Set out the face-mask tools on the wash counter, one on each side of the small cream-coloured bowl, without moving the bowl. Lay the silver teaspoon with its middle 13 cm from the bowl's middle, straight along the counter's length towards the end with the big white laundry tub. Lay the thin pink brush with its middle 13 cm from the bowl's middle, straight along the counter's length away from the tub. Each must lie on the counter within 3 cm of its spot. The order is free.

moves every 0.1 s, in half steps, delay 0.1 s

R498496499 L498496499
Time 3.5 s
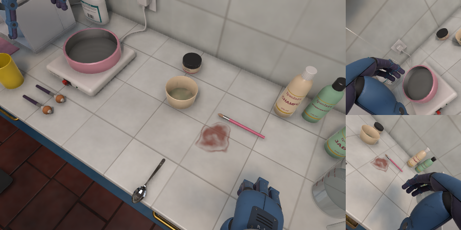C556 R528609267500600500553500585116t515473639i523611642m506611642r489611637e575629166 L426586373500600500447500415116t515527639i523389642m506389642r489388637e327619362

R499496502t500501500i500499500r500498500
R500496507t500506502i500496501m500498500r500495500e502490497
R502498515t500502501i500499500r500499500e505478496 L497498498
R507498523t500504502i500493500m500492500r500494500e506472499
R509500534t500503501i500495499m500494500r500496500e506474501
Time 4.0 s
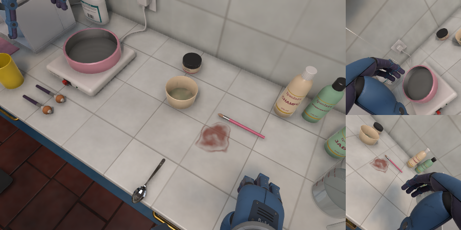C556 R529610270500600500553500585116t515476640i523608643m506609642r489609637e575626166 L426585373500600500447500415116t515527639i523389642m506389642r489388637e327619362

R513498543t500503501i500500499m500499500r500499500e505472510
R516500550t500504501i500501500m500499500r500499500e503484525
R518502558t500504500i500497500m500496500r500496500e501502540
R519504564t500505500i500494500
R520502569t500504500i500495500m500495500r500495500
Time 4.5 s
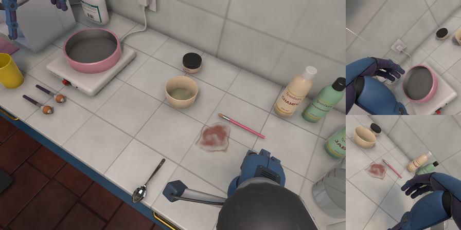C556 R534611283500600499553501585106t515482641i523603642m506602642r490602637e576620171 L426586373500600500447500415116t515527639i523389642m506389642r489388637e327619362

R523506573t500505500i500494500m500495500r500495500
R525508577t500505501i500499500m500499500r500495500
R525510577t500511503i500495501m500499500r500495500
R525510577t499501499i500498500m500498500r500499500
R528512576t500503498i500495500m500495500r500497500
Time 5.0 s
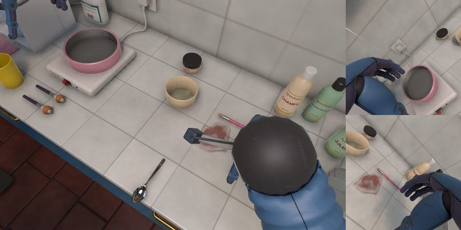C556 R540614304500600499553501585090t515492644i523596642m506598642r490595637e574623187 L426586373500600500447500415116t515527639i523389642m506389642r489388637e327619362

R526516575i500496500m500495500r500496500
R524518571i500495500m500495500r500495500e488508549
R522520570i500495500m500495500r500495500e487506546
R520520567t500502498i500495500m500495500r500495500 L498496499
R518520561t500505499i500495500m500495500r500495500
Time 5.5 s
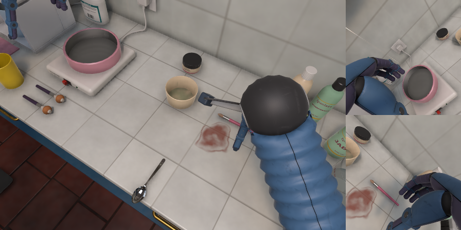C556 R547619324500600499553501585083t515491642i523589642m506590642r490589637e571625201 L426586373500600500447500415116t515527639i523389642m506389642r489388637e327619362

R518522554t500504501i500495500m500495500r500495500
R516522550t500504501i500495500m500495500r500496500
R516524543t500506501i500495500m500495500r500495500
R513526536t500501500i500499500m500499500r500496500
R511526528t500508501i500494499m500496499r500495500
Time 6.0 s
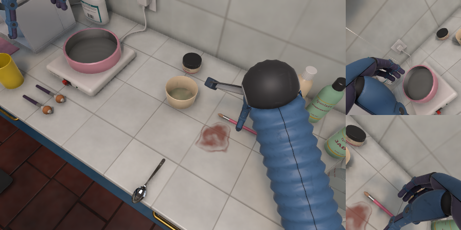C556 R552626338500600499553501585068t515498643i523581642m506582642r490581637e568628210 L426586374500600500447500415116t515527639i523389642m506389642r489388637e327619362

R508524521t500501500i500498500m500498500r500499500
R506522518t500504500i500495500m500495500r500497500
R503522514t500504500i500496500m500496500r500496500
R504520509t500505501i500495500m500495500r500495500
R504516505t500505500i500496500m500495500r500495500
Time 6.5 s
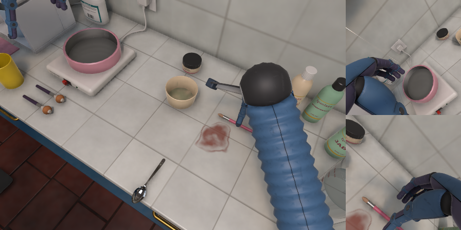C556 R554634344500600500553500585055t515505644i523575642m506577642r490576637e566631213 L426586374500600500447500415116t515527639i523389642m506389642r489388637e327619362

R502514504t500505500i500496500m500495500r500495500e500504500
R500512500t500505500i500496500m500495500r500496500e500504500
R500508500t499505500i500496500m500495500r500495500
R498502499t499505500i500496500m500495500
R498500499t500508501i500496499m500498500
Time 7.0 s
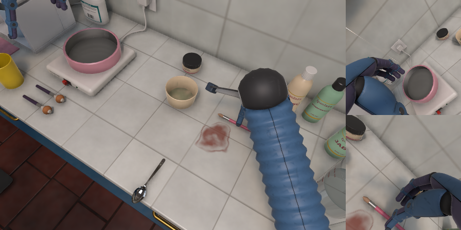C556 R554638345500600500553500585038t515515644i523568642m506568642r490568637e566632213 L426585374500600500447500415116t515527639i523389642m506389642r489388637e327619362

Rt501516501i499492498m500496499
Rt500502500i500499500m500499500
Rt500494499i500502501
Rt499491499m500501501
hold
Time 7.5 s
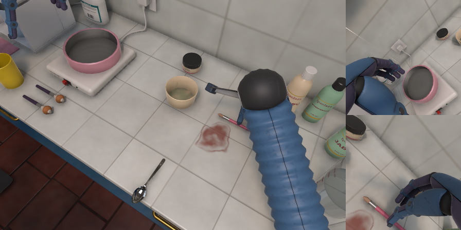C556 R554638345500600500553500585032t515519644i523565642m506566642r490567637e566632213 L426586374500600500447500415116t515527639i523389642m506389642r489388637e327619362

hold
R498492496t500499500
hold
R499494497
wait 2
R499500497t500501500
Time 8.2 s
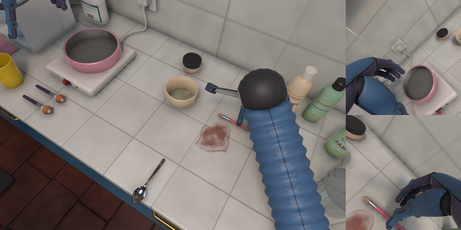C556 R554637345500600500553500585035t515516644i523566642m506566642r490567637e566632213 L426586374500600500447500415116t515527639i523389642m506389642r489388637e327619362

R499504497
R502506497m500499500r500499500
R502508497t500505500i500498499m500498499
R502508497t500501500i500498500m500498500r500498500
R501508498t500504501m500499500
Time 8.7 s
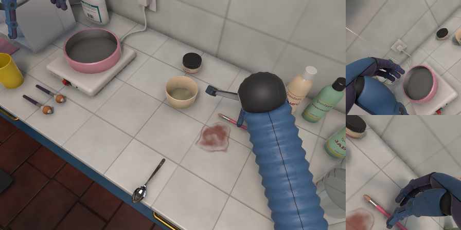C556 R555640344500600500553500585030t515520644i523565641m506565642r490566637e566633212 L426586374500600500447500415116t515527639i523389642m506389642r489388637e327619362

R501508498t500499500m500499500
R501508498
R502508497t500499499i500499500m500499500r500499500
R502506497t500503500
R499506497t500501500
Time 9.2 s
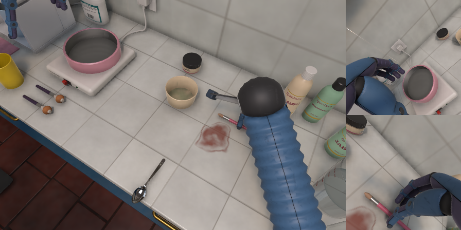C556 R555643344500600500553500585028t515520644i523564642m506563642r490564637e566635211 L426586374500600500447500415116t515527639i523389642m506389642r489388637e327619362

R498508499t500502500r500499500
R498508499t500501500m500499500
R498508499r500498500
R499508497t500499500i500501500r499500500
R499506497i500499500
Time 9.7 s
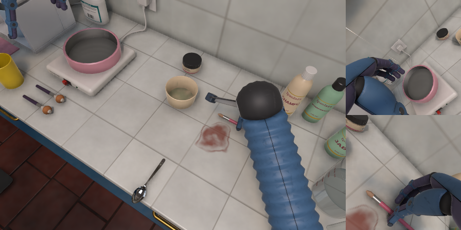C556 R555646344500600500553500585026t515522644i523563642m506562642r490563637e565636210 L426586374500600500447500415116t515527639i523389642m506389642r489388637e327619362

R499502497i500498500m500499500r500499500
Rr500499500
R498498499
R498498499
R499500497
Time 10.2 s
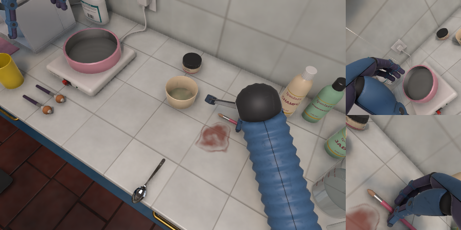C556 R555647344500600500553500585025t515521644i523561642m506561642r489562637e565637210 L426586374500600500447500415116t515527639i523389642m506389642r489388637e327619362

hold
R501498498
R500498500
hold
R498498499
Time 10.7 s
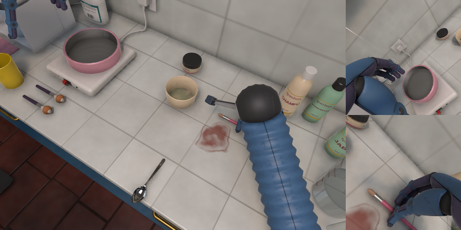C556 R556648344500600500553500585025t515521644i523561642m506561642r489562637e565637210 L426586374500600500447500415116t515527639i523389642m506389642r489388637e327619362

R499500497
hold
hold
R498498499
R498500499
hold
R499496497t500501500
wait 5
Rt500502500i500499500m500498500r500498500
Ri501500500m501500500
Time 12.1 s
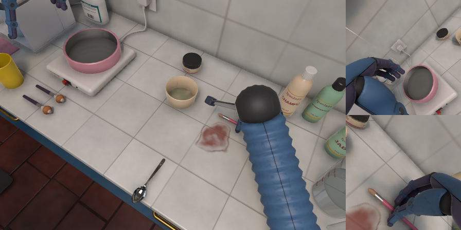C556 R555648344500600500553500585025t515522644i523561642m506561642r489562637e565637210 L426586374500600500447500415116t515527639i523389642m506389642r489388637e327619362

Rt500506500i500498499m500499499
Rt500511500i500495499m500498499
R500498500t500508500i499497499r500497500
Rt501508500i500496499m500497500
R498498499t500504500i500497500m500497500r500495500
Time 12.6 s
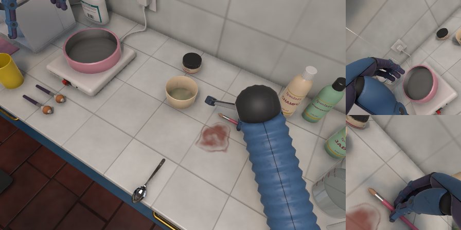C556 R556648344500600500553500585013t515530644i522557641m506559641r489559637e565637210 L426585374500600500447500415116t515527639i523389642m506389642r489388637e327619362

Rt501507500i500496500m500497500
Rt500507500i499496500m500496500
hold
Rt500502500i500498500r500495500
Rt501502500
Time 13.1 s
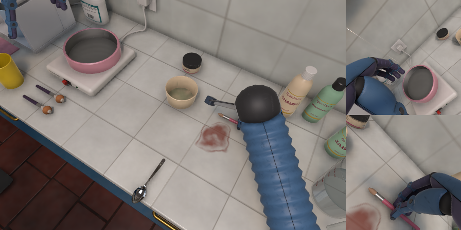C556 R555648344500600500553500585005t515534645i522554641m506554641r489554637e565637210 L426586374500600500447500415116t515527639i523389642m506389642r489388637e327619362

R499500497
Rt501504499r500499500
hold
Ri500498499m500499500
Rt500505500i500496499m500498500
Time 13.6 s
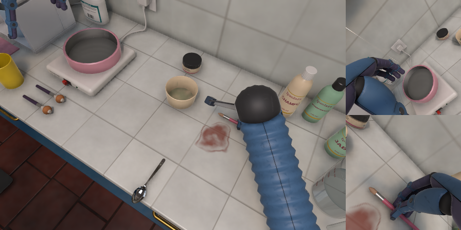C556 R555648344500600500553500585005t515534644i523553641m506554641r489551638e565637210 L426586374500600500447500415116t515527639i523389642m506389642r489388637e327619362

Rm500497500
hold
Rt500506500
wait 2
R498496499
R498492499
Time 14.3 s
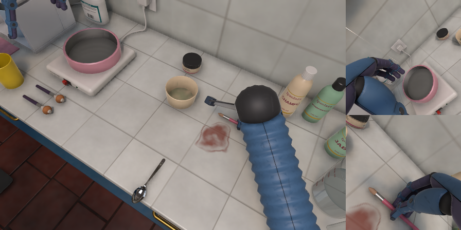C556 R555648344500600500553500585004t515534644i523552641m506553642r489551638e565637210 L426586374500600500447500415116t515527639i523389642m506389642r489388637e327619362

R499488497
R499482497
R499478497
R500476500
R500476500
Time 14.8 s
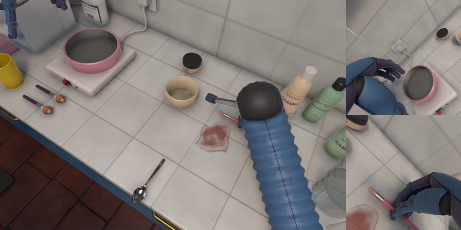C556 R556644344500600500553500585004t515533644i523552641m506553642r489551638e565636211 L426585374500600500447500415116t515527639i523389642m506389642r489388637e327619362

R498476499
R499482497
hold
hold
hold
R498494499501498498500
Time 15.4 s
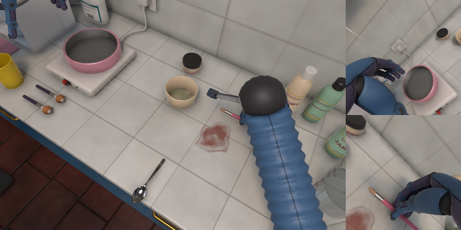C556 R556641344500600500553500585004t515533644i523552641m506553642r489551638e565635211 L426586374500600500447500415116t515527639i523389642m506389642r489388637e327619362

R498490499501496498500
R497486498500494500500
R496482500500490500500
R494476501500488500500
R493474503500484500500
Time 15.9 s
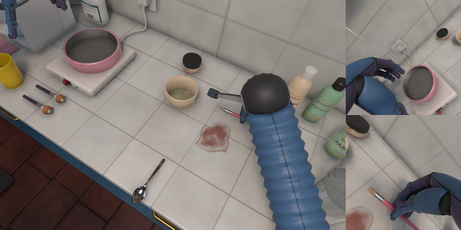C556 R555638344501600500547500588004t515533644i523552641m506553642r489551638e566633212 L426586374500600500447500415116t515527639i523389642m506389642r489388637e327619362

R491472504500480500500
R485472505502478501500
R480470509502478501500
R476470511500476500500
R472470515500472500500t501506499m500497498r500499499
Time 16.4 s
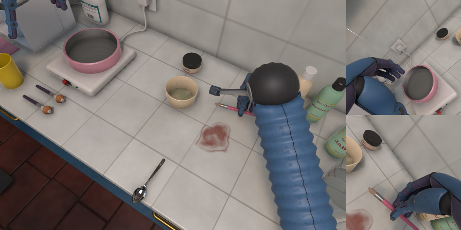C556 R551632346500600500530500595004t515533644i523552641m506553642r489551638e566631213 L426586374500600500447500415116t515527639i523389642m506389642r489388637e327619362

R467472519500470500500
R457476523500470500500e489490533
R451478526500470500500
R447478528500468500500
R442482532502466501500
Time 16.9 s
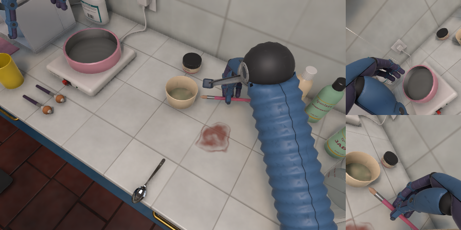C556 R541626353501600500503500600004t515533644i523552641m506552641r489550637e563628221 L426586374500600500447500415116t515527639i523389642m506389642r489388637e327619362

R438484535502466501500
R434488537500466500500
R429488538500466500500
R428490540499466502500
R428492540500466500500i499496499
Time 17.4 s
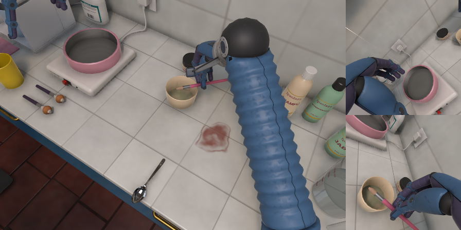C556 R523623363501600500471500596004t515533644i523552641m506552641r489550637e556627234 L426586374500600500447500415116t515527639i523389642m506389642r489388637e327619362

R428496540502466501500e461494558
R430498541502466501500
R431498539500468500500
R434504537500470500500
R439506533502470501500
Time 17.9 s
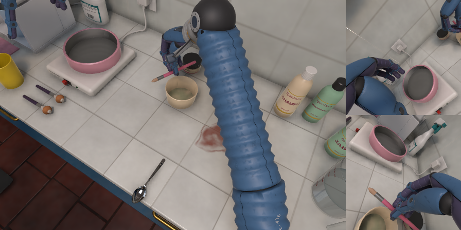C556 R504624374500600500443500582004t515533644i523552642m506552641r489550637e546625249 L426586374500600500447500415116t515527639i523389642m506389642r489388637e327619362

R447510528502472501500
R451510526500474500500
R457514523500476500500
R463518522500478500500
R471522517500480500500
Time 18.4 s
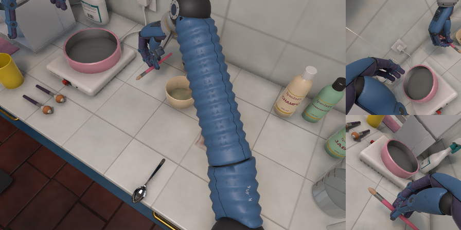C556 R490628382500600500424500565004t515533644i523552642m506552641r489550637e535625261 L426586374500600500447500415116t515527639i523389642m506389642r489388637e327618362

R475522513502482501500
R481524507502486501500
R488524504500490500500
R492524502500492500500
R493522500
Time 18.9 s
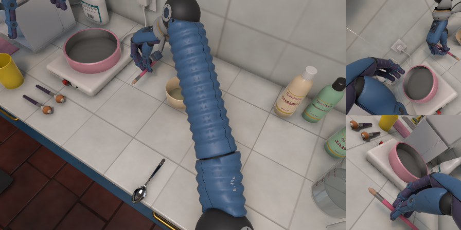C556 R485635386500600500416500554004t515533644i523552642m506552641r489550637e530628265 L426586374500600500447500415116t515527639i523389642m506389642r489388637e327618362

R496518500e495506504
R498514499
R501510498
R501506498
hold
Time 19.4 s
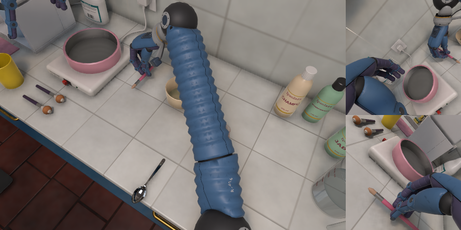C556 R484640386500600500415500553004t515533644i523552642m506552641r489550637e529630265 L426586374500600500447500415116t515527639i523389642m506389642r489388637e327618362

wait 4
R500496496
hold
R502496497
hold
hold
hold
R500500496
R499506494
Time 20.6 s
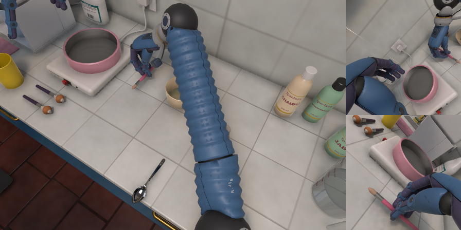C556 R484641386500600500415500553004t515533644i523552642m506552641r489550637e529630265 L426586374500600500447500415116t515527639i523389642m506389642r489388637e327619362

R500510496
R500510496
R502514497
R500518496
R500520496
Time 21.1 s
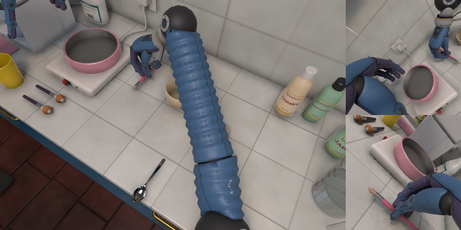C556 R484642386500600501415500553004t515533644i523552642m506552641r489550637e530631264 L426586374500600500447500415116t515527639i523389642m506389642r489388637e327618362

R503498495500500500500 L503496495
R505498496
hold
L501492498
hold
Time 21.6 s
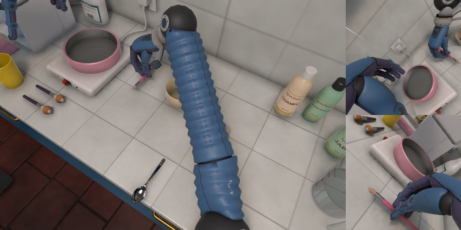C556 R484641386501600501415500553004t515533644i523552642m506552641r489550637e530631264 L426586374500600500447500415116t515527639i523389642m506389642r489388637e327619362

R499496497500500500500e497492505
Re503484502
R502490497e506478501
Re502484501 L498494496
hold
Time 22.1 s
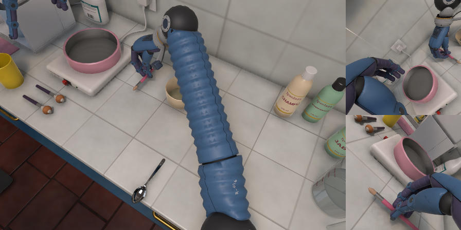C556 R485641386501600501415500553004t515533644i523552642m506552641r489550637e532629263 L427586374500600500447500415116t515527639i523389642m506389642r489388637e327619362

hold
hold
hold
R500496496e501490503 L502496497
Re513468499
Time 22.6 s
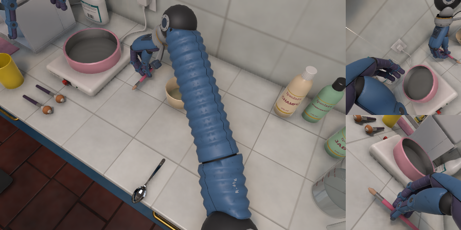C556 R484641386501600501415500553004t515533644i523552642m506552641r489550637e532627263 L426586374500600500447500415116t515527639i523389642m506389642r489388637e327619362

Re519448496
R501496498e520442494
Re517440496
Re514442497
Re510438499
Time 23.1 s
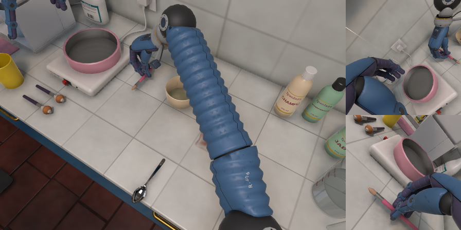C556 R484641386501600501415500553004t515533644i523552642m506552641r489550637e538614261 L426586374500600500447500415116t515527639i523389642m506389642r489388637e327619362

Re506448499
hold
hold
hold
hold
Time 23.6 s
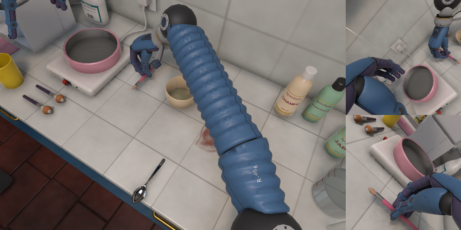C556 R484641386501600501415500553004t515533644i523552642m506552641r489550637e540603260 L426586374500600500447500415116t515527639i523389642m506389642r489388637e327619362

hold
R500498496
R502500497
R501504498
R501506498
R499508497
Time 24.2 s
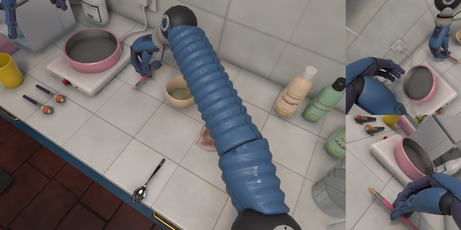C556 R484642386501600501415500553004t515533644i523552642m506552641r489550637e540604259 L426586374500600500447500415116t515527639i523389642m506389642r489388637e327619362

R500508496499500502500e493506507
R500508496
R501506498
R499508497
R499504497
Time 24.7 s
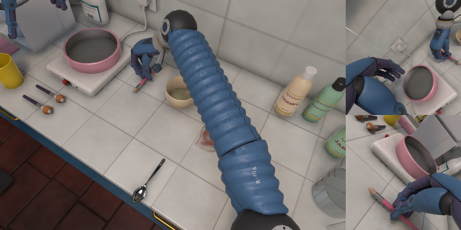C556 R484645386500600501415500553004t515533644i523552642m506552641r489550637e540605259 L426586374500600500447500415116t515527639i523389642m506389642r489388637e327619362

R501502498
R501502498
R499502497
R499500497
R500500496
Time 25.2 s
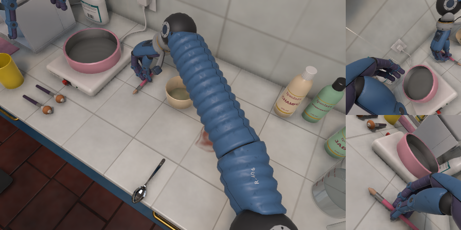C556 R484647386500600501415500553004t515533644i523552642m506552641r489550637e540606259 L426586374500600500447500415116t515527639i523389642m506389642r489388637e327619362

R502500497
R501500498
hold
R499498497
R500498496
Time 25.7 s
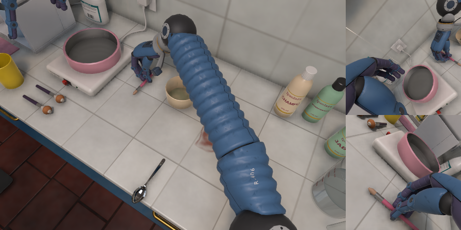C556 R484648386500600501415500553004t515533644i523552642m506552641r489550637e540606259 L426586374500600500447500415116t515527639i523389642m506389642r489388637e327619362

R500500496
hold
R499496497
hold
R501500498
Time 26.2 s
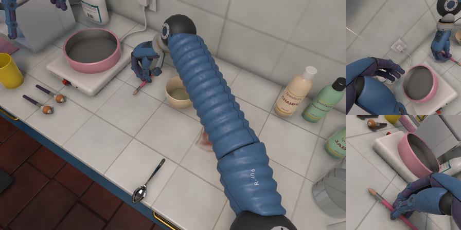C556 R484647386500600501415499553001t515535644i522550641m506552641r489550637e540606259 L426586374500600500447500415116t515527639i523389642m506389642r489388637e327619362

hold
Rt499505500m500498499
hold
R499496497
hold
hold
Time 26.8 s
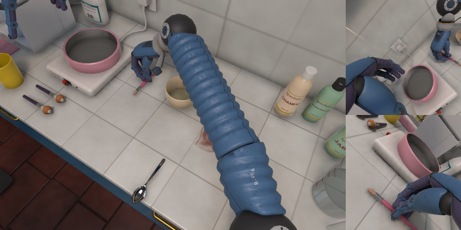C556 R484647386500600501415499553000t514535644i522550641m506551640r489550637e540606259 L426586374500600500447500415116t515527639i523389642m506389642r489388637e327619362

Rt501505500i500497499m500497500
hold
Rt501503500i500499500m500499500
R502500497t499500500i500501500m500500499
Rt499500500m500501499
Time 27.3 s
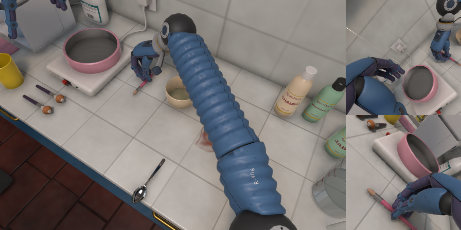C556 R484647386500600501415499553000t514535644i523549641m506551641r489550637e540606259 L426586374500600500447500415116t515527639i523389642m506389642r489388637e327619362

R502502497t500499500i500501500r500501500
Ri500501500m500502500r500502500
Rt500499500i500502500
Rt500497500i500504500m500504500r500503500
Rt500496500i500505500m500502500r500503500
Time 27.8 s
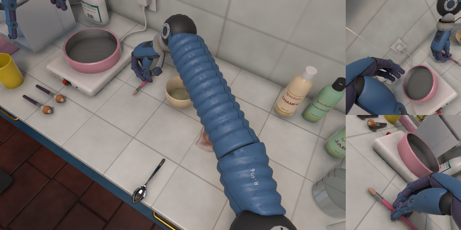C556 R484648386500600501415499553004t514533644i523551641m506553640r489552637e540606259 L426586374500600500447500415116t515527639i523389642m506389642r489388637e327619362

Rm500501500
Rt501497501i500501501m500499501r500503500
Rt501495501i500502501m500502501r500504500
Rm500503501
R499496497t500497500r500502501
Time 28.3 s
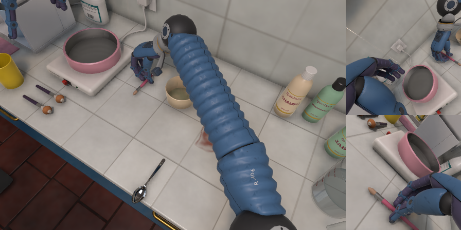C556 R484648386500600501415500553015t515527645i523557642m506556641r489557637e540606259 L426586374500600500447500415116t515527639i523389642m506389642r489388637e327619362

hold
Rt500497500i500503501m500503501r500503500
hold
Rt500496499i500504500m500504500r500504500
R499494497t500496500i500503500m500503500r500503500
hold
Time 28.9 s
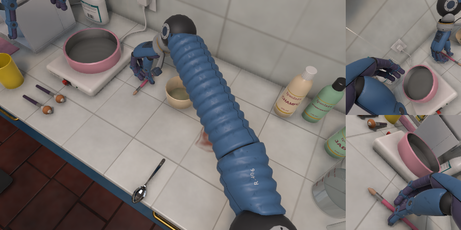C556 R484648386500600501415500553022t514523645i523560642m506560642r489561637e540606259 L426586374500600500447500415116t515527639i523389642m506389642r489388637e327619362

hold
R502494497t500497500i500503500m500503500r500503500
R502492497
R501488498t500497500i500503500m500503500r500503500
R499484497m500502500
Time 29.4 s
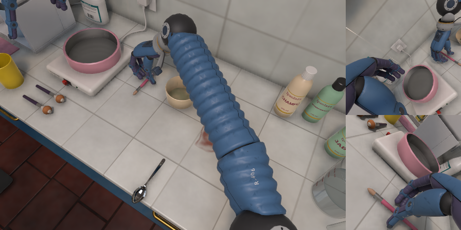C556 R484647386500600501415500553031t514519645i523564642m506564642r489565637e540606259 L426586374500600500447500415116t515527639i523389642m506389642r489388637e327619362

R499480497
R501476498
R501478498
hold
hold
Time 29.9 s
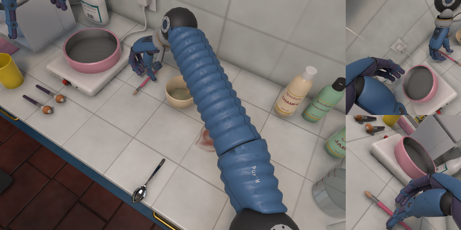C556 R484643386500600501415500553034t514517645i523566642m506566642r489567637e540604260 L426586374500600500447500415116t515527639i523389642m506389642r489388637e327619362

hold
R500494496
R500490496
R499486494
R500482493
R499480490
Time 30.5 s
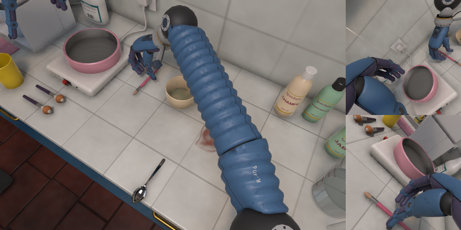C556 R484641386500600501415500553034t514517645i523566642m506566642r489567637e540603259 L426586374500600500447500415116t515527639i523389642m506389642r489388637e327619362

R500476486
R500474481e504488498
R501472475
R500472467
R501472461
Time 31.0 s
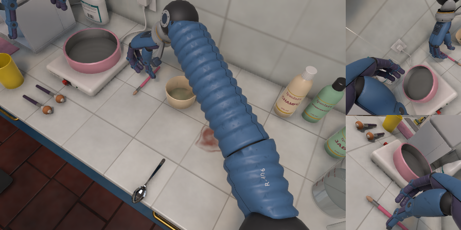C556 R484636382500600501415500553034t514517645i523566642m506566642r489567637e543600257 L426586374500600500447500415116t515527639i523389642m506389642r489388637e327619362

R502472452
R504472441
R506474433e533494459
R506476426e535492456
R506480419497498501500e536498450
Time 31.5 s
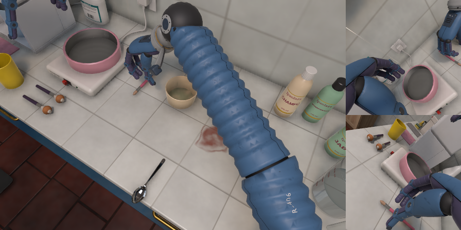C556 R485630369500600501415500553034t514517645i523566642m506566642r489567637e551598247 L426586374500600500447500415116t515527639i523389642m506389642r489388637e327619362

R506484412e537504445
R506484407e539502434
R507488403
R507494403
R507500405
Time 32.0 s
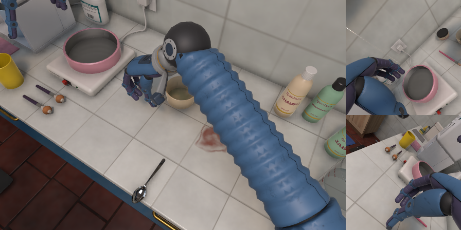C556 R487626346500600501415500553034t514517645i523566642m506566642r489567637e563597229 L426585374500600500447500415116t515527639i523389642m506389642r489388637e327618362

R508502408e531508432
R508504411e529504426
R508508415
R507508422
R506516430
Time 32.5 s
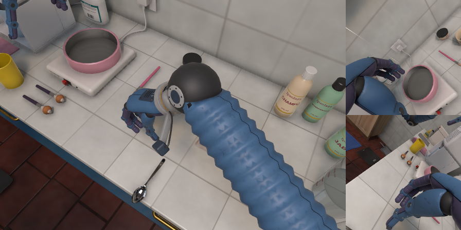C556 R489627322500600501415500553034t514517645i523566642m506566642r489567637e571598209 L426585374500600500447500415116t515527639i523389642m506389642r489388637e327618362

R505516439
R505518447
R505518454
R503516464500500500500e508506465
R502516471
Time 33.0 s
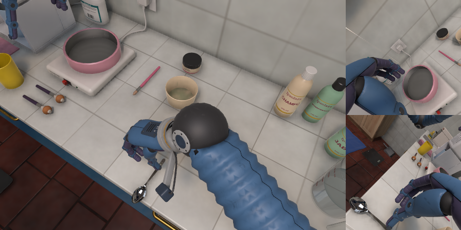C556 R491633305500600500415500553034t514517645i523566642m506566642r489567637e576602193 L426586374500600500447500415116t515527639i523389642m506389642r489388637e326619362

R500516477
R501516484
R500512488
R500510493
R499506494
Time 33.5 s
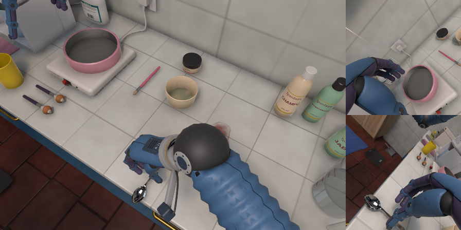C556 R491638301500600500415500553034t514517645i523566642m506566642r489567637e576603189 L426586374500600500447500415116t515527639i523389642m506389642r489388637e326619362

R499502494
hold
hold
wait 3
R497498501
hold
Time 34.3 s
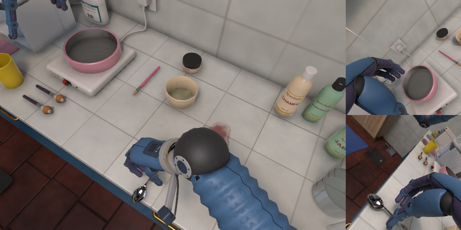C556 R491639300500600500415500553034t514517645i523566642m506566642r489567637e576604188 L426586374500600500447500415116t515527639i523389642m506389642r489388637e326619362

hold
R498496499
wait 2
Re501482503
Re502458497
Re500456500
Re500454496
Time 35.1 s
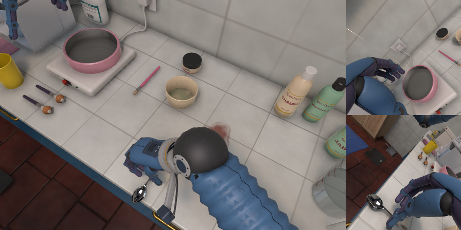C556 R491639300500600500415500553034t514517645i523566642m506566642r489567637e576596188 L426586374500600500447500415116t515527639i523389642m506389642r489388637e327619362

Re498456499
Re496454502
Re495458504
Re496454500
Re494450501 Le498500499
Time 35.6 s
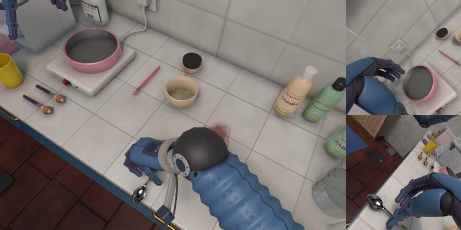C556 R491639300500600500415500553034t514517645i523566642m506566642r489567637e576584187 L426586374500600500447500415116t515527639i523389642m506389642r489388637e326618361

Re493456503 Le502508501
hold
hold
hold
hold
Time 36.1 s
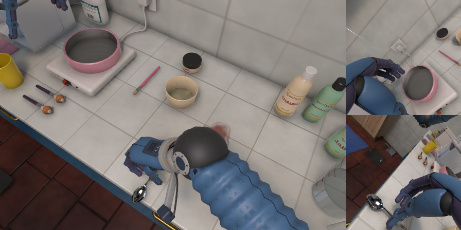C556 R491639301500600500415500553034t514517645i523566642m506566642r489567637e575577186 L426586374500600500447500415116t515527639i523389642m506389642r489388637e327619362

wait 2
R498498499
hold
R498500499499500502500m500499500
R498502499496500502500
R500504500496500502500i500499500r500499500
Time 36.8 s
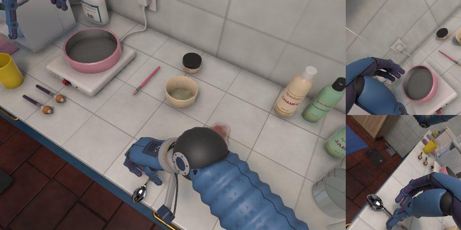C556 R491639300499600500415500553034t514517645i523566642m506566642r489567637e575578186 L426586374500600500447500415116t515527639i523389642m506389642r489388637e327619362

R500506500496500502500t501504500i500497499m500499499e498500511
R500508500496500502500t501500500i500499500m500499500
R498508499496498502500t501500500i500499500r500499500
R498510499493498503500r501500500
R500508500493500503500t500501500r500499500
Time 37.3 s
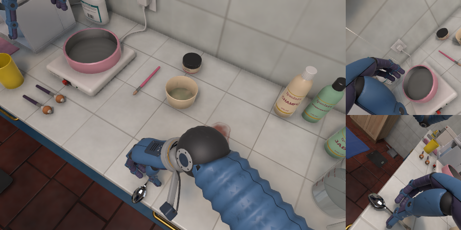C556 R491642300497600495415500552032t515518645i523564642m506565642r489565637e575579189 L426586374500600500447500415116t515527639i523389642m506389642r489388637e327619362

R500508500495500504500t500505500i500497499m500499499r500498500
R498510499495500504500t500502500i500499500m500498500
R498510499495498504500t500501500i500499500r500498500
R500508500496498502500i500501501m500500501r500500501
R500508500496500502500r500499500
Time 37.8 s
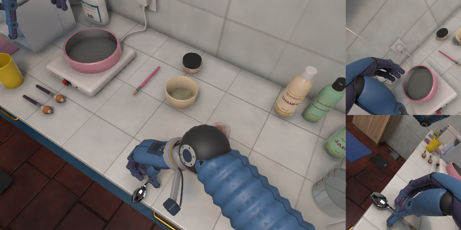C556 R491645300494599490414499552027t515520645i523562642m506563642r489563637e575581190 L426586374500600500447500415116t515527639i523389642m506389642r489388637e327619362

R500506500t500505500i500497499m500499499r500499500
R498504499t500501500i500498500m500498500
R498502499t500502500i500498499m500498499
R498502499t499498499i500501500m500499500
Rt500499500
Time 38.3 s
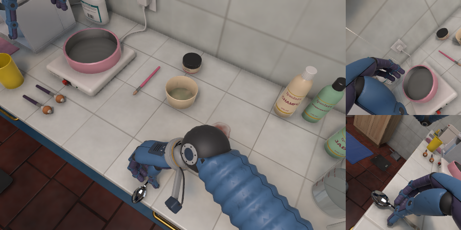C556 R491647301493599489414499552023t515523645i523560642m506561642r489562637e575583191 L426586374500600500447500415116t515527639i523389642m506389642r489388637e327619362

Rt500499500
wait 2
Rt500502500i500499500m500498500r500498500
Ri500500501m499500500r500497500
R498496499t500506500i500498499m500499499r500498500
Rt500501500i500499500m500499500
Rt500503500i500496500m500496501r500497500
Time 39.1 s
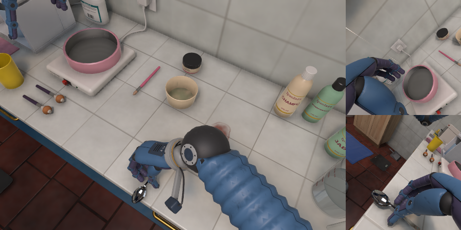C556 R491648301493599489414499552022t515524645i523561642m506561642r489560637e575583191 L426586374500600500447500415116t515527639i523389642m506389642r489388637e327619362

Rt500502500i500499500m500500501
R497498498t500499500i500501500m501500500r500499500
Rt500501500i500498500m500498500r500499500
R498496499t500503500i500498500m500498500r500497500
Rt500499500i500501500m500499500r500499500
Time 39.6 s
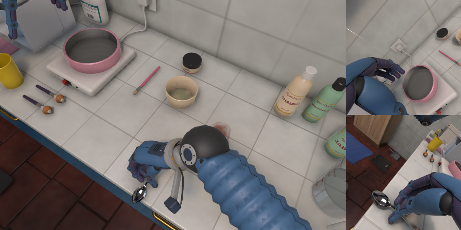C556 R491648301493599489414499552018t515526645i523559642m506559642r489557637e575583191 L426586374500600500447500415116t515527639i523389642m506389642r489388637e327619362

Rt500502500i500499501m500497500r500498500
Rt499500500i500500501m500499500
Rt500505500i500497499m500499499r500499500
Rt500501500i500498500m500499500
Ri500498500m500499500
Ri500501500m500500501
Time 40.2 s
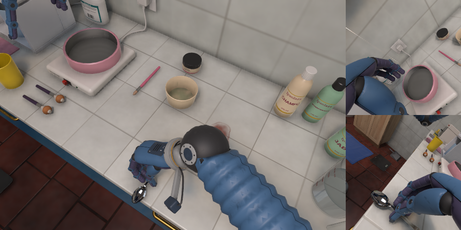C556 R491647301493599489414499552011t515530645i523556642m506555642r489555637e575583191 L426586374500600500447500415116t515527639i523389642m506389642r489388637e327619362

Rt500502499i500497500m500497500r500498500
Rt500501500i500498500m500499500
Rt500505500i500496499m500498499r500498500
Rt500501500i500498500m500498500
Rt500502500i500499500m500499500r500497500
Rt500505499i500497499m500498499r500496500
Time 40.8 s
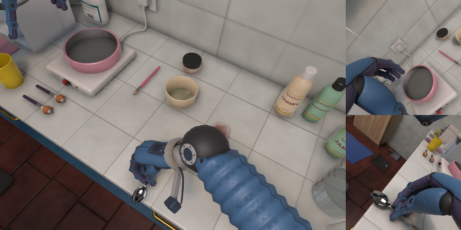C556 R491647301493599489414499552006t515532644i523552642m506553642r489552637e575583191 L426586374500600500447500415116t515527639i523389642m506389642r489388637e327619362

Rt501510500i499495498m500498499r500496500
hold
Rt501510499i499494498m500496499r500498499
R498498499
hold
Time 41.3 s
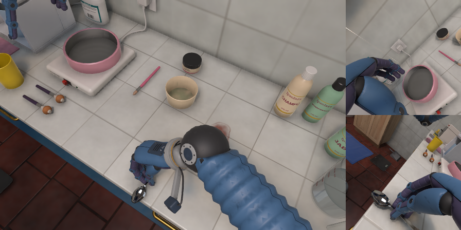C556 R491647301493599489414499551002t515534644i523551642m506552642r489549638e575583191 L426586374500600500447500415116t515527639i523389642m506389642r489388637e327619362

Ri499495498
hold
hold
R499496497
R499494497
R500490500
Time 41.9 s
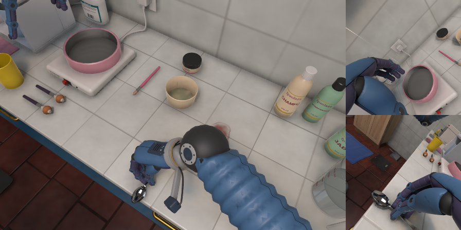C556 R491647301493599489414499551002t515534644i523551642m506551642r489548637e575583191 L426586374500600500447500415116t515527639i523389642m506389642r489388637e327619362

R500486500
R502482501
R506480501
R511480505e497494508
R515480507e498492503
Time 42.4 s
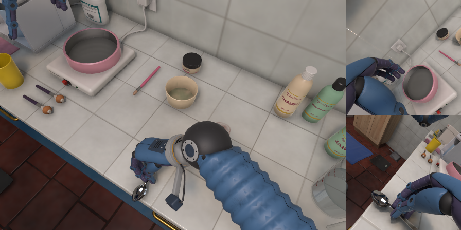C556 R492644302493599489414499551002t515534644i523551642m506551642r489548637e575581191 L426586374500600500447500415116t515527639i523389642m506389642r489388637e327619362

R518480509 Le501502498
R521476511e497494508
R528492513
R536478522
R541482525
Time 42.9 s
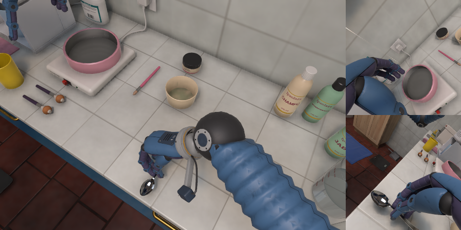C556 R497640305492599489414499552002t515534644i523551642m506551642r489548637e574580191 L426586374500600500447500415116t515527639i523389642m506389642r489388637e327619362

R544486528
R550488534e496502521
R553490540e495500527
R554490546e493502533
R556494549e493508538
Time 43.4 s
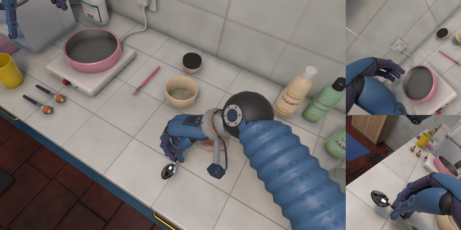C556 R511637315492599489414499551002t515534644i523551642m506551642r489548637e574581196 L426586373500600500447500415116t515527639i523389642m506389642r489388637e327619362

R557490552e490508546
R554496553e489512552
R552494556e487510551
R548496556e485508554
R543498555e483508558
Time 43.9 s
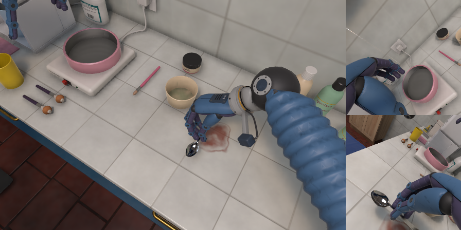C556 R526636330492599488414499552002t515534644i523551642m506551642r489548637e571582207 L426586374500600500447500415116t515527639i523389642m506389642r489388637e327619362

R541504552e482510559
R536502548
R532500543
R524502536
R520504532
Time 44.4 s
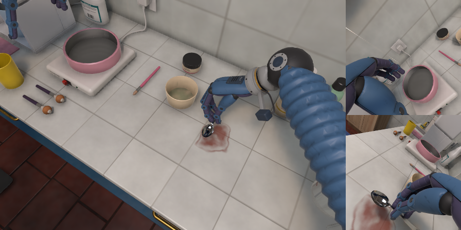C556 R536637342492599488414499552002t515534644i523551642m506551642r489548637e567584217 L426586374500600500447500415116t515527639i523389642m506389642r489388637e327619362

R516508524e485506535
R511508521
R508506514
R504508509
R501506506
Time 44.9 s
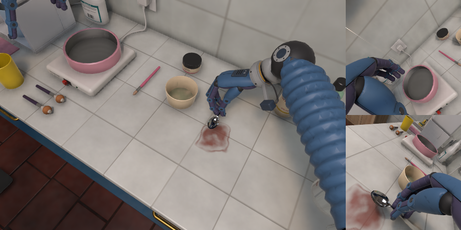C556 R540640349492599488414499552002t515534644i523551642m506551642r489548637e564585224 L426586374500600500447500415116t515527639i523389642m506389642r489388637e327619362

R501504503
hold
hold
R499498497
hold
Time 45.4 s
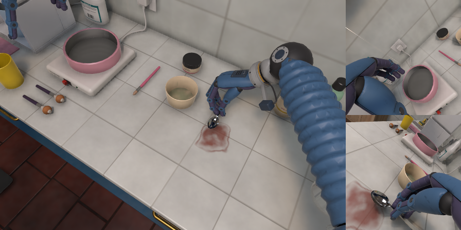C556 R540642350493599489414499551002t515534644i523551642m506551642r489548637e564586225 L426586374500600500447500415116t515527639i523389642m506389642r489388637e327619362

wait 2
R498498499
R498502499
R498506499
R500508500
R501508498
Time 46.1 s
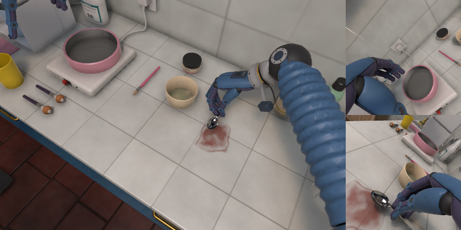C556 R540643351493599489414500552002t515534644i523551642m506551642r489548637e564587225 L426586374500600500447500415116t515527639i523389642m506389642r489388637e327619362

R499508497
R499506497
R498504499
R498502499
R499502497
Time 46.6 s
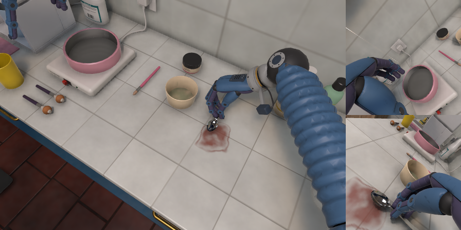C556 R540646351493599489414500552002t515534644i523551642m506551642r489548637e564589226 L426586374500600500447500415116t515527639i523389642m506389642r489388637e327619362

hold
R499500497
hold
R499500497t500509500m499496498
hold
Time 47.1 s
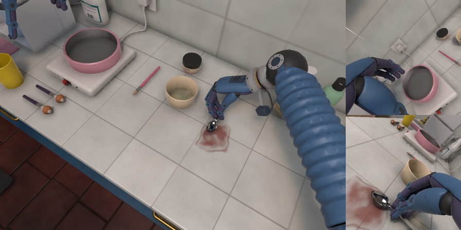C556 R540647351493599489414499552002t515534644i523551642m506551642r489548637e564589226 L426586374500600500447500415116t515527639i523389642m506389642r489388637e327619362

R499498497
R499498497
R499500497
hold
R499496497
hold
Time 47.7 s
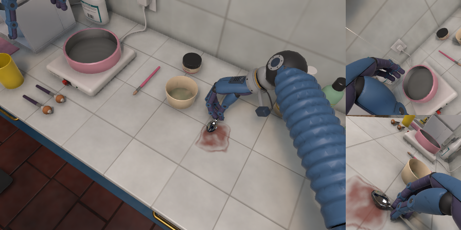C556 R540647351493599489414499551002t515533644i523550642m505550642r489548637e564590225 L426586374500600500447500415116t515527639i523389642m506389642r489388637e327619362

hold
hold
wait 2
Rt500506499i499498499m500498499
R498496499t500501500i500499500m500499500
Rt500499500i500501500m500501500r500501500
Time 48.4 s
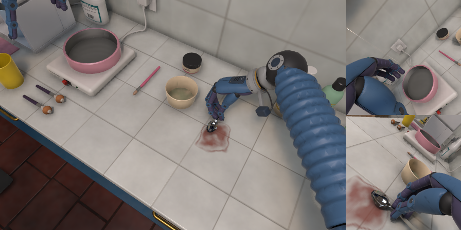C556 R540647350493599489414500552003t514533644i523551642m505551642r489548637e564589225 L426586374500600500447500415116t515527639i523389642m506389642r489388637e327619362

hold
Rt500500501i500501500m500501500r500502500
Rt500499500i500501500m500501500r500502500
Rt500498500i500502500m500502500r500503500
Rt500497500i500502500m500503500
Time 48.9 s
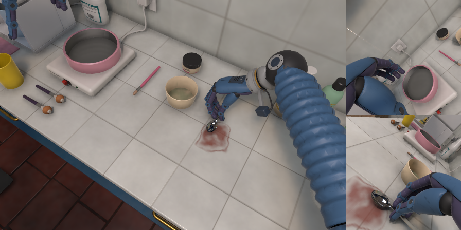C556 R540647351493599489414500552007t514530644i523553642m505553642r489551637e564589225 L426586374500600500447500415116t515527639i523389642m506389642r489388637e327619362

Ri500502500r500504500
Ri500502500m500502500r500505500
Rt500497500i500503500m500503500r500506501
R501496498i500503500
R502496497t501496500i500503500m500503500r500503500
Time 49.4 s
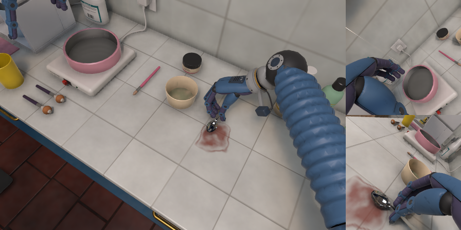C556 R540647351493599489414500552014t514527645i523556642m506557642r489557637e564589225 L426586374500600500447500415116t515527639i523389642m506389642r489388637e327619362

Rt501496500i500503500m500503500r500503500
R500494496i500503500r500503500
R499494497t500498500m500502500
R499492497
R499490497
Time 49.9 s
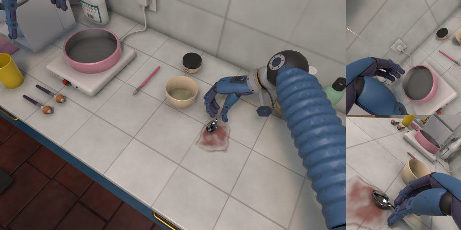C556 R540647350493599489414499552022t515523645i523560642m506560642r489561638e564589225 L426586374500600500447500415116t515527639i523389642m506389642r489388637e327619362

R499486497
R498482499
R498478499
R498472499
R499468497
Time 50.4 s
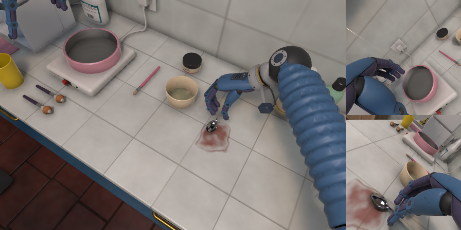C556 R540643350493599489414500551023t515523645i523560642m506561642r489561638e564588225 L426586374500600500447500415116t515527639i523389642m506389642r489388637e327619362

R500464496
R500462493e496486507
R499462490e496480502
R499464487e498486499
R496462483
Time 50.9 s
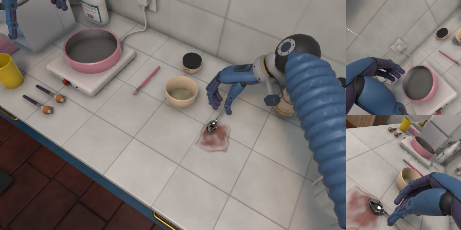C556 R540634349493599489414500552023t515523645i523561642m506561642r489561638e564584224 L426586374500600500447500415116t515527639i523389642m506389642r489388637e327619362

R496468481501500498500t500497500i500503500m500503500r500503500
R495466478
R494468475t500497500
R493470474t500496500i500503500m500503500r500503500
R491472473503500499500
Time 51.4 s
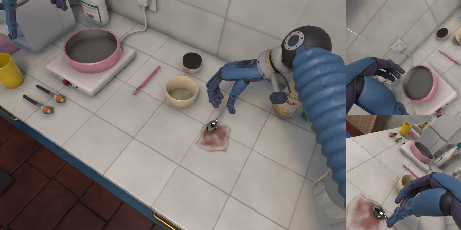C556 R539626344494599489414500552029t515520645i523563642m506564642r489564638e566580219 L426586374500600500447500415116t515527639i523389642m506389642r489388637e327619362

R490474470t500495499i500505500m500505500r500505500e507488478
R490474468t500498500i500503500m500502500r500502500e507492478
R490474468t500495500i500505500m500505500r500505500e507496478
R489480465501500498500t500497500i500502500m500502500r500502500e508496476
R488478467t500495499i500504500m500505500r500505500
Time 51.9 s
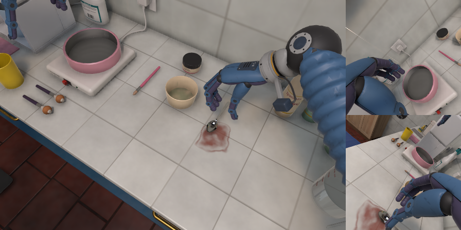C556 R537621336494599491414500552041t515514644i523570642m506570642r489570638e569577211 L426586374500600500447500415116t515527639i523389642m506389642r489388637e326619362

R489476465503500499500i500502500m500502500r500502500
R487480464t500495499i500505500m500505500r500505500
R488482462t500497500i500502500m500502500r500502500
R486484463501500498500t500494499i500504500m500504500r500504500e506496471
R487486464t500497500i500501500m500501500r500501500e505494473
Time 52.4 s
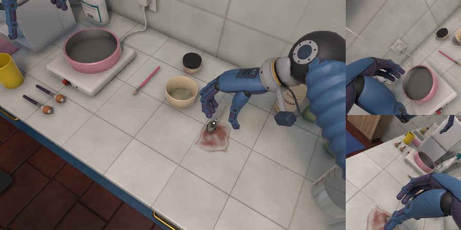C556 R534616327495600493414500552051t515509644i523575642m506575642r489575638e571576202 L426586374500600500447500415116t515527639i523389642m506389642r489388637e326619362

R486486463503502499500t500495499i500504500m500504500r500504500e506498475
R486488463503502499500t500498500i500502500m500502500r500502500e506500471
R487486464t500495499i500505500m500505500r500505500
R487490464501500498500t500498500i500502500m500502500r500502500
R488492467501500498500t500495499i500505500m500505500r500505500
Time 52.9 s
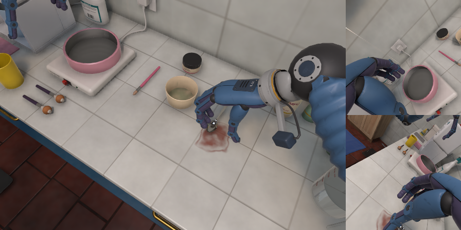C556 R531613316497600495415500553063t515503643i523580642m506580642r489581638e574574190 L426586373500600500447500415116t515527639i523389642m506389642r489388637e326619362

R485492467503500499500t500498500i500502500m500502500r500502500
R485492467503500499500t500495499i500505500m500505500r500505500
R487490468t500498500i500502500m500502500r500502500
R487492471501500498500t500495499i500505500m500505500r500505500
R487494471t500498499i500502500m500502500r500502500e502498478
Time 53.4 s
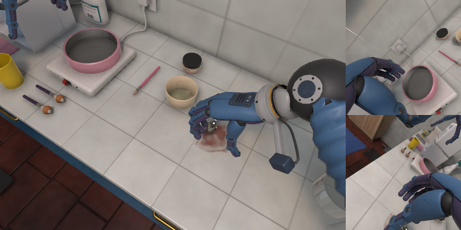C556 R528612309498600497415500553071t515498643i523585642m506585642r489585638e575575184 L426586373500600500447500415116t515527639i523389642m506389642r489388637e327619362

R486494473503500499500t500495499i500505500m500505500r500505500
R488492474t500498499i500502500m500502500r500502500
R490494478501500498500t500494499i500505500m500505500r501505500
R489496479t500498500i500502500m500501500r501501500
R489496479t500495501i500504500m500504500r500504500
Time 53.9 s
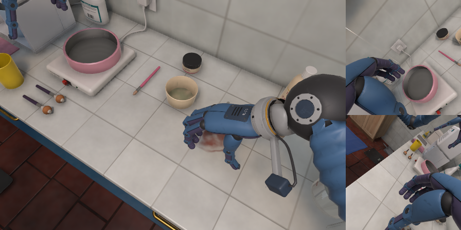C556 R525612303499600499415500553083t515493641i523591642m506591642r490591638e575575177 L426586373500600500447500415116t515527639i523389642m506389642r489388637e327619362

R491496480503500499500t500498500i500502500m500502500r500502500
R492496483t500496502i500505500m500505500r500505500
R492496486i500502500m500502500r500503500
R493496489t501497500i500505500m500505500r500505500
R493496489t500496497i500501500m500502500r500501500
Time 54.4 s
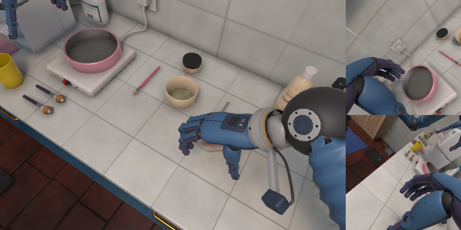C556 R524612298500600500415500553092t514489644i523595642m506595642r490596638e576576173 L426586373500600500447500415116t515527639i523389642m506389642r489388637e327619362

R494496491t500494497i500504500m500504500r500504500
R495496492501500498500t500497498i500501500m500501500r500501500e498492499
Rt500496499i500504500m500504500r500504500e499494502
Rt500495500i500506500m500506500r500506500
R497498498t501493499i500509500m500509500r500509500
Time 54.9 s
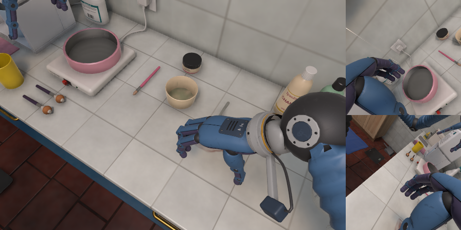C556 R523611297500600500415500553103t515482641i523600642m506600642r490601638e576575171 L426586373500600500447500415116t515527639i523389642m506389642r489388637e327619362

Rt501492497i500509500m500509500r500509500
hold
Rt500497499
hold
hold
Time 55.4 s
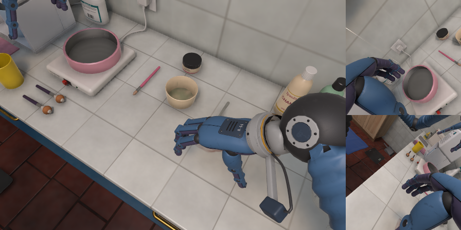C556 R523612297500600500415500553116t515474639i523610642m506610642r490611638e576575171 L426586374500600500447500415116t515527639i523389642m506389642r489388637e327619362

hold
hold
hold
hold
hold
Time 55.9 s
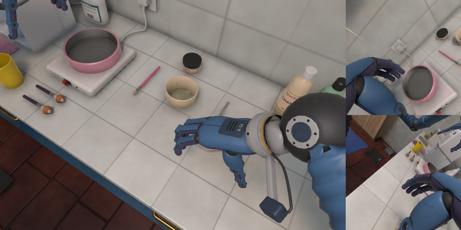C556 R523612297500600500415500553116t515473639i523610642m506610642r490611638e576575171 L426586374500600500447500415116t515527639i523389642m506389642r489388637e327619362

hold
hold
hold
hold
hold
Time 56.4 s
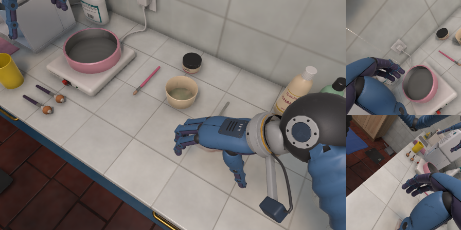C556 R523612297500600500415500553116t515473639i523610642m506610642r489611638e576575171 L426586373500600500447500415116t515527639i523389642m506389642r489388637e327619362

done
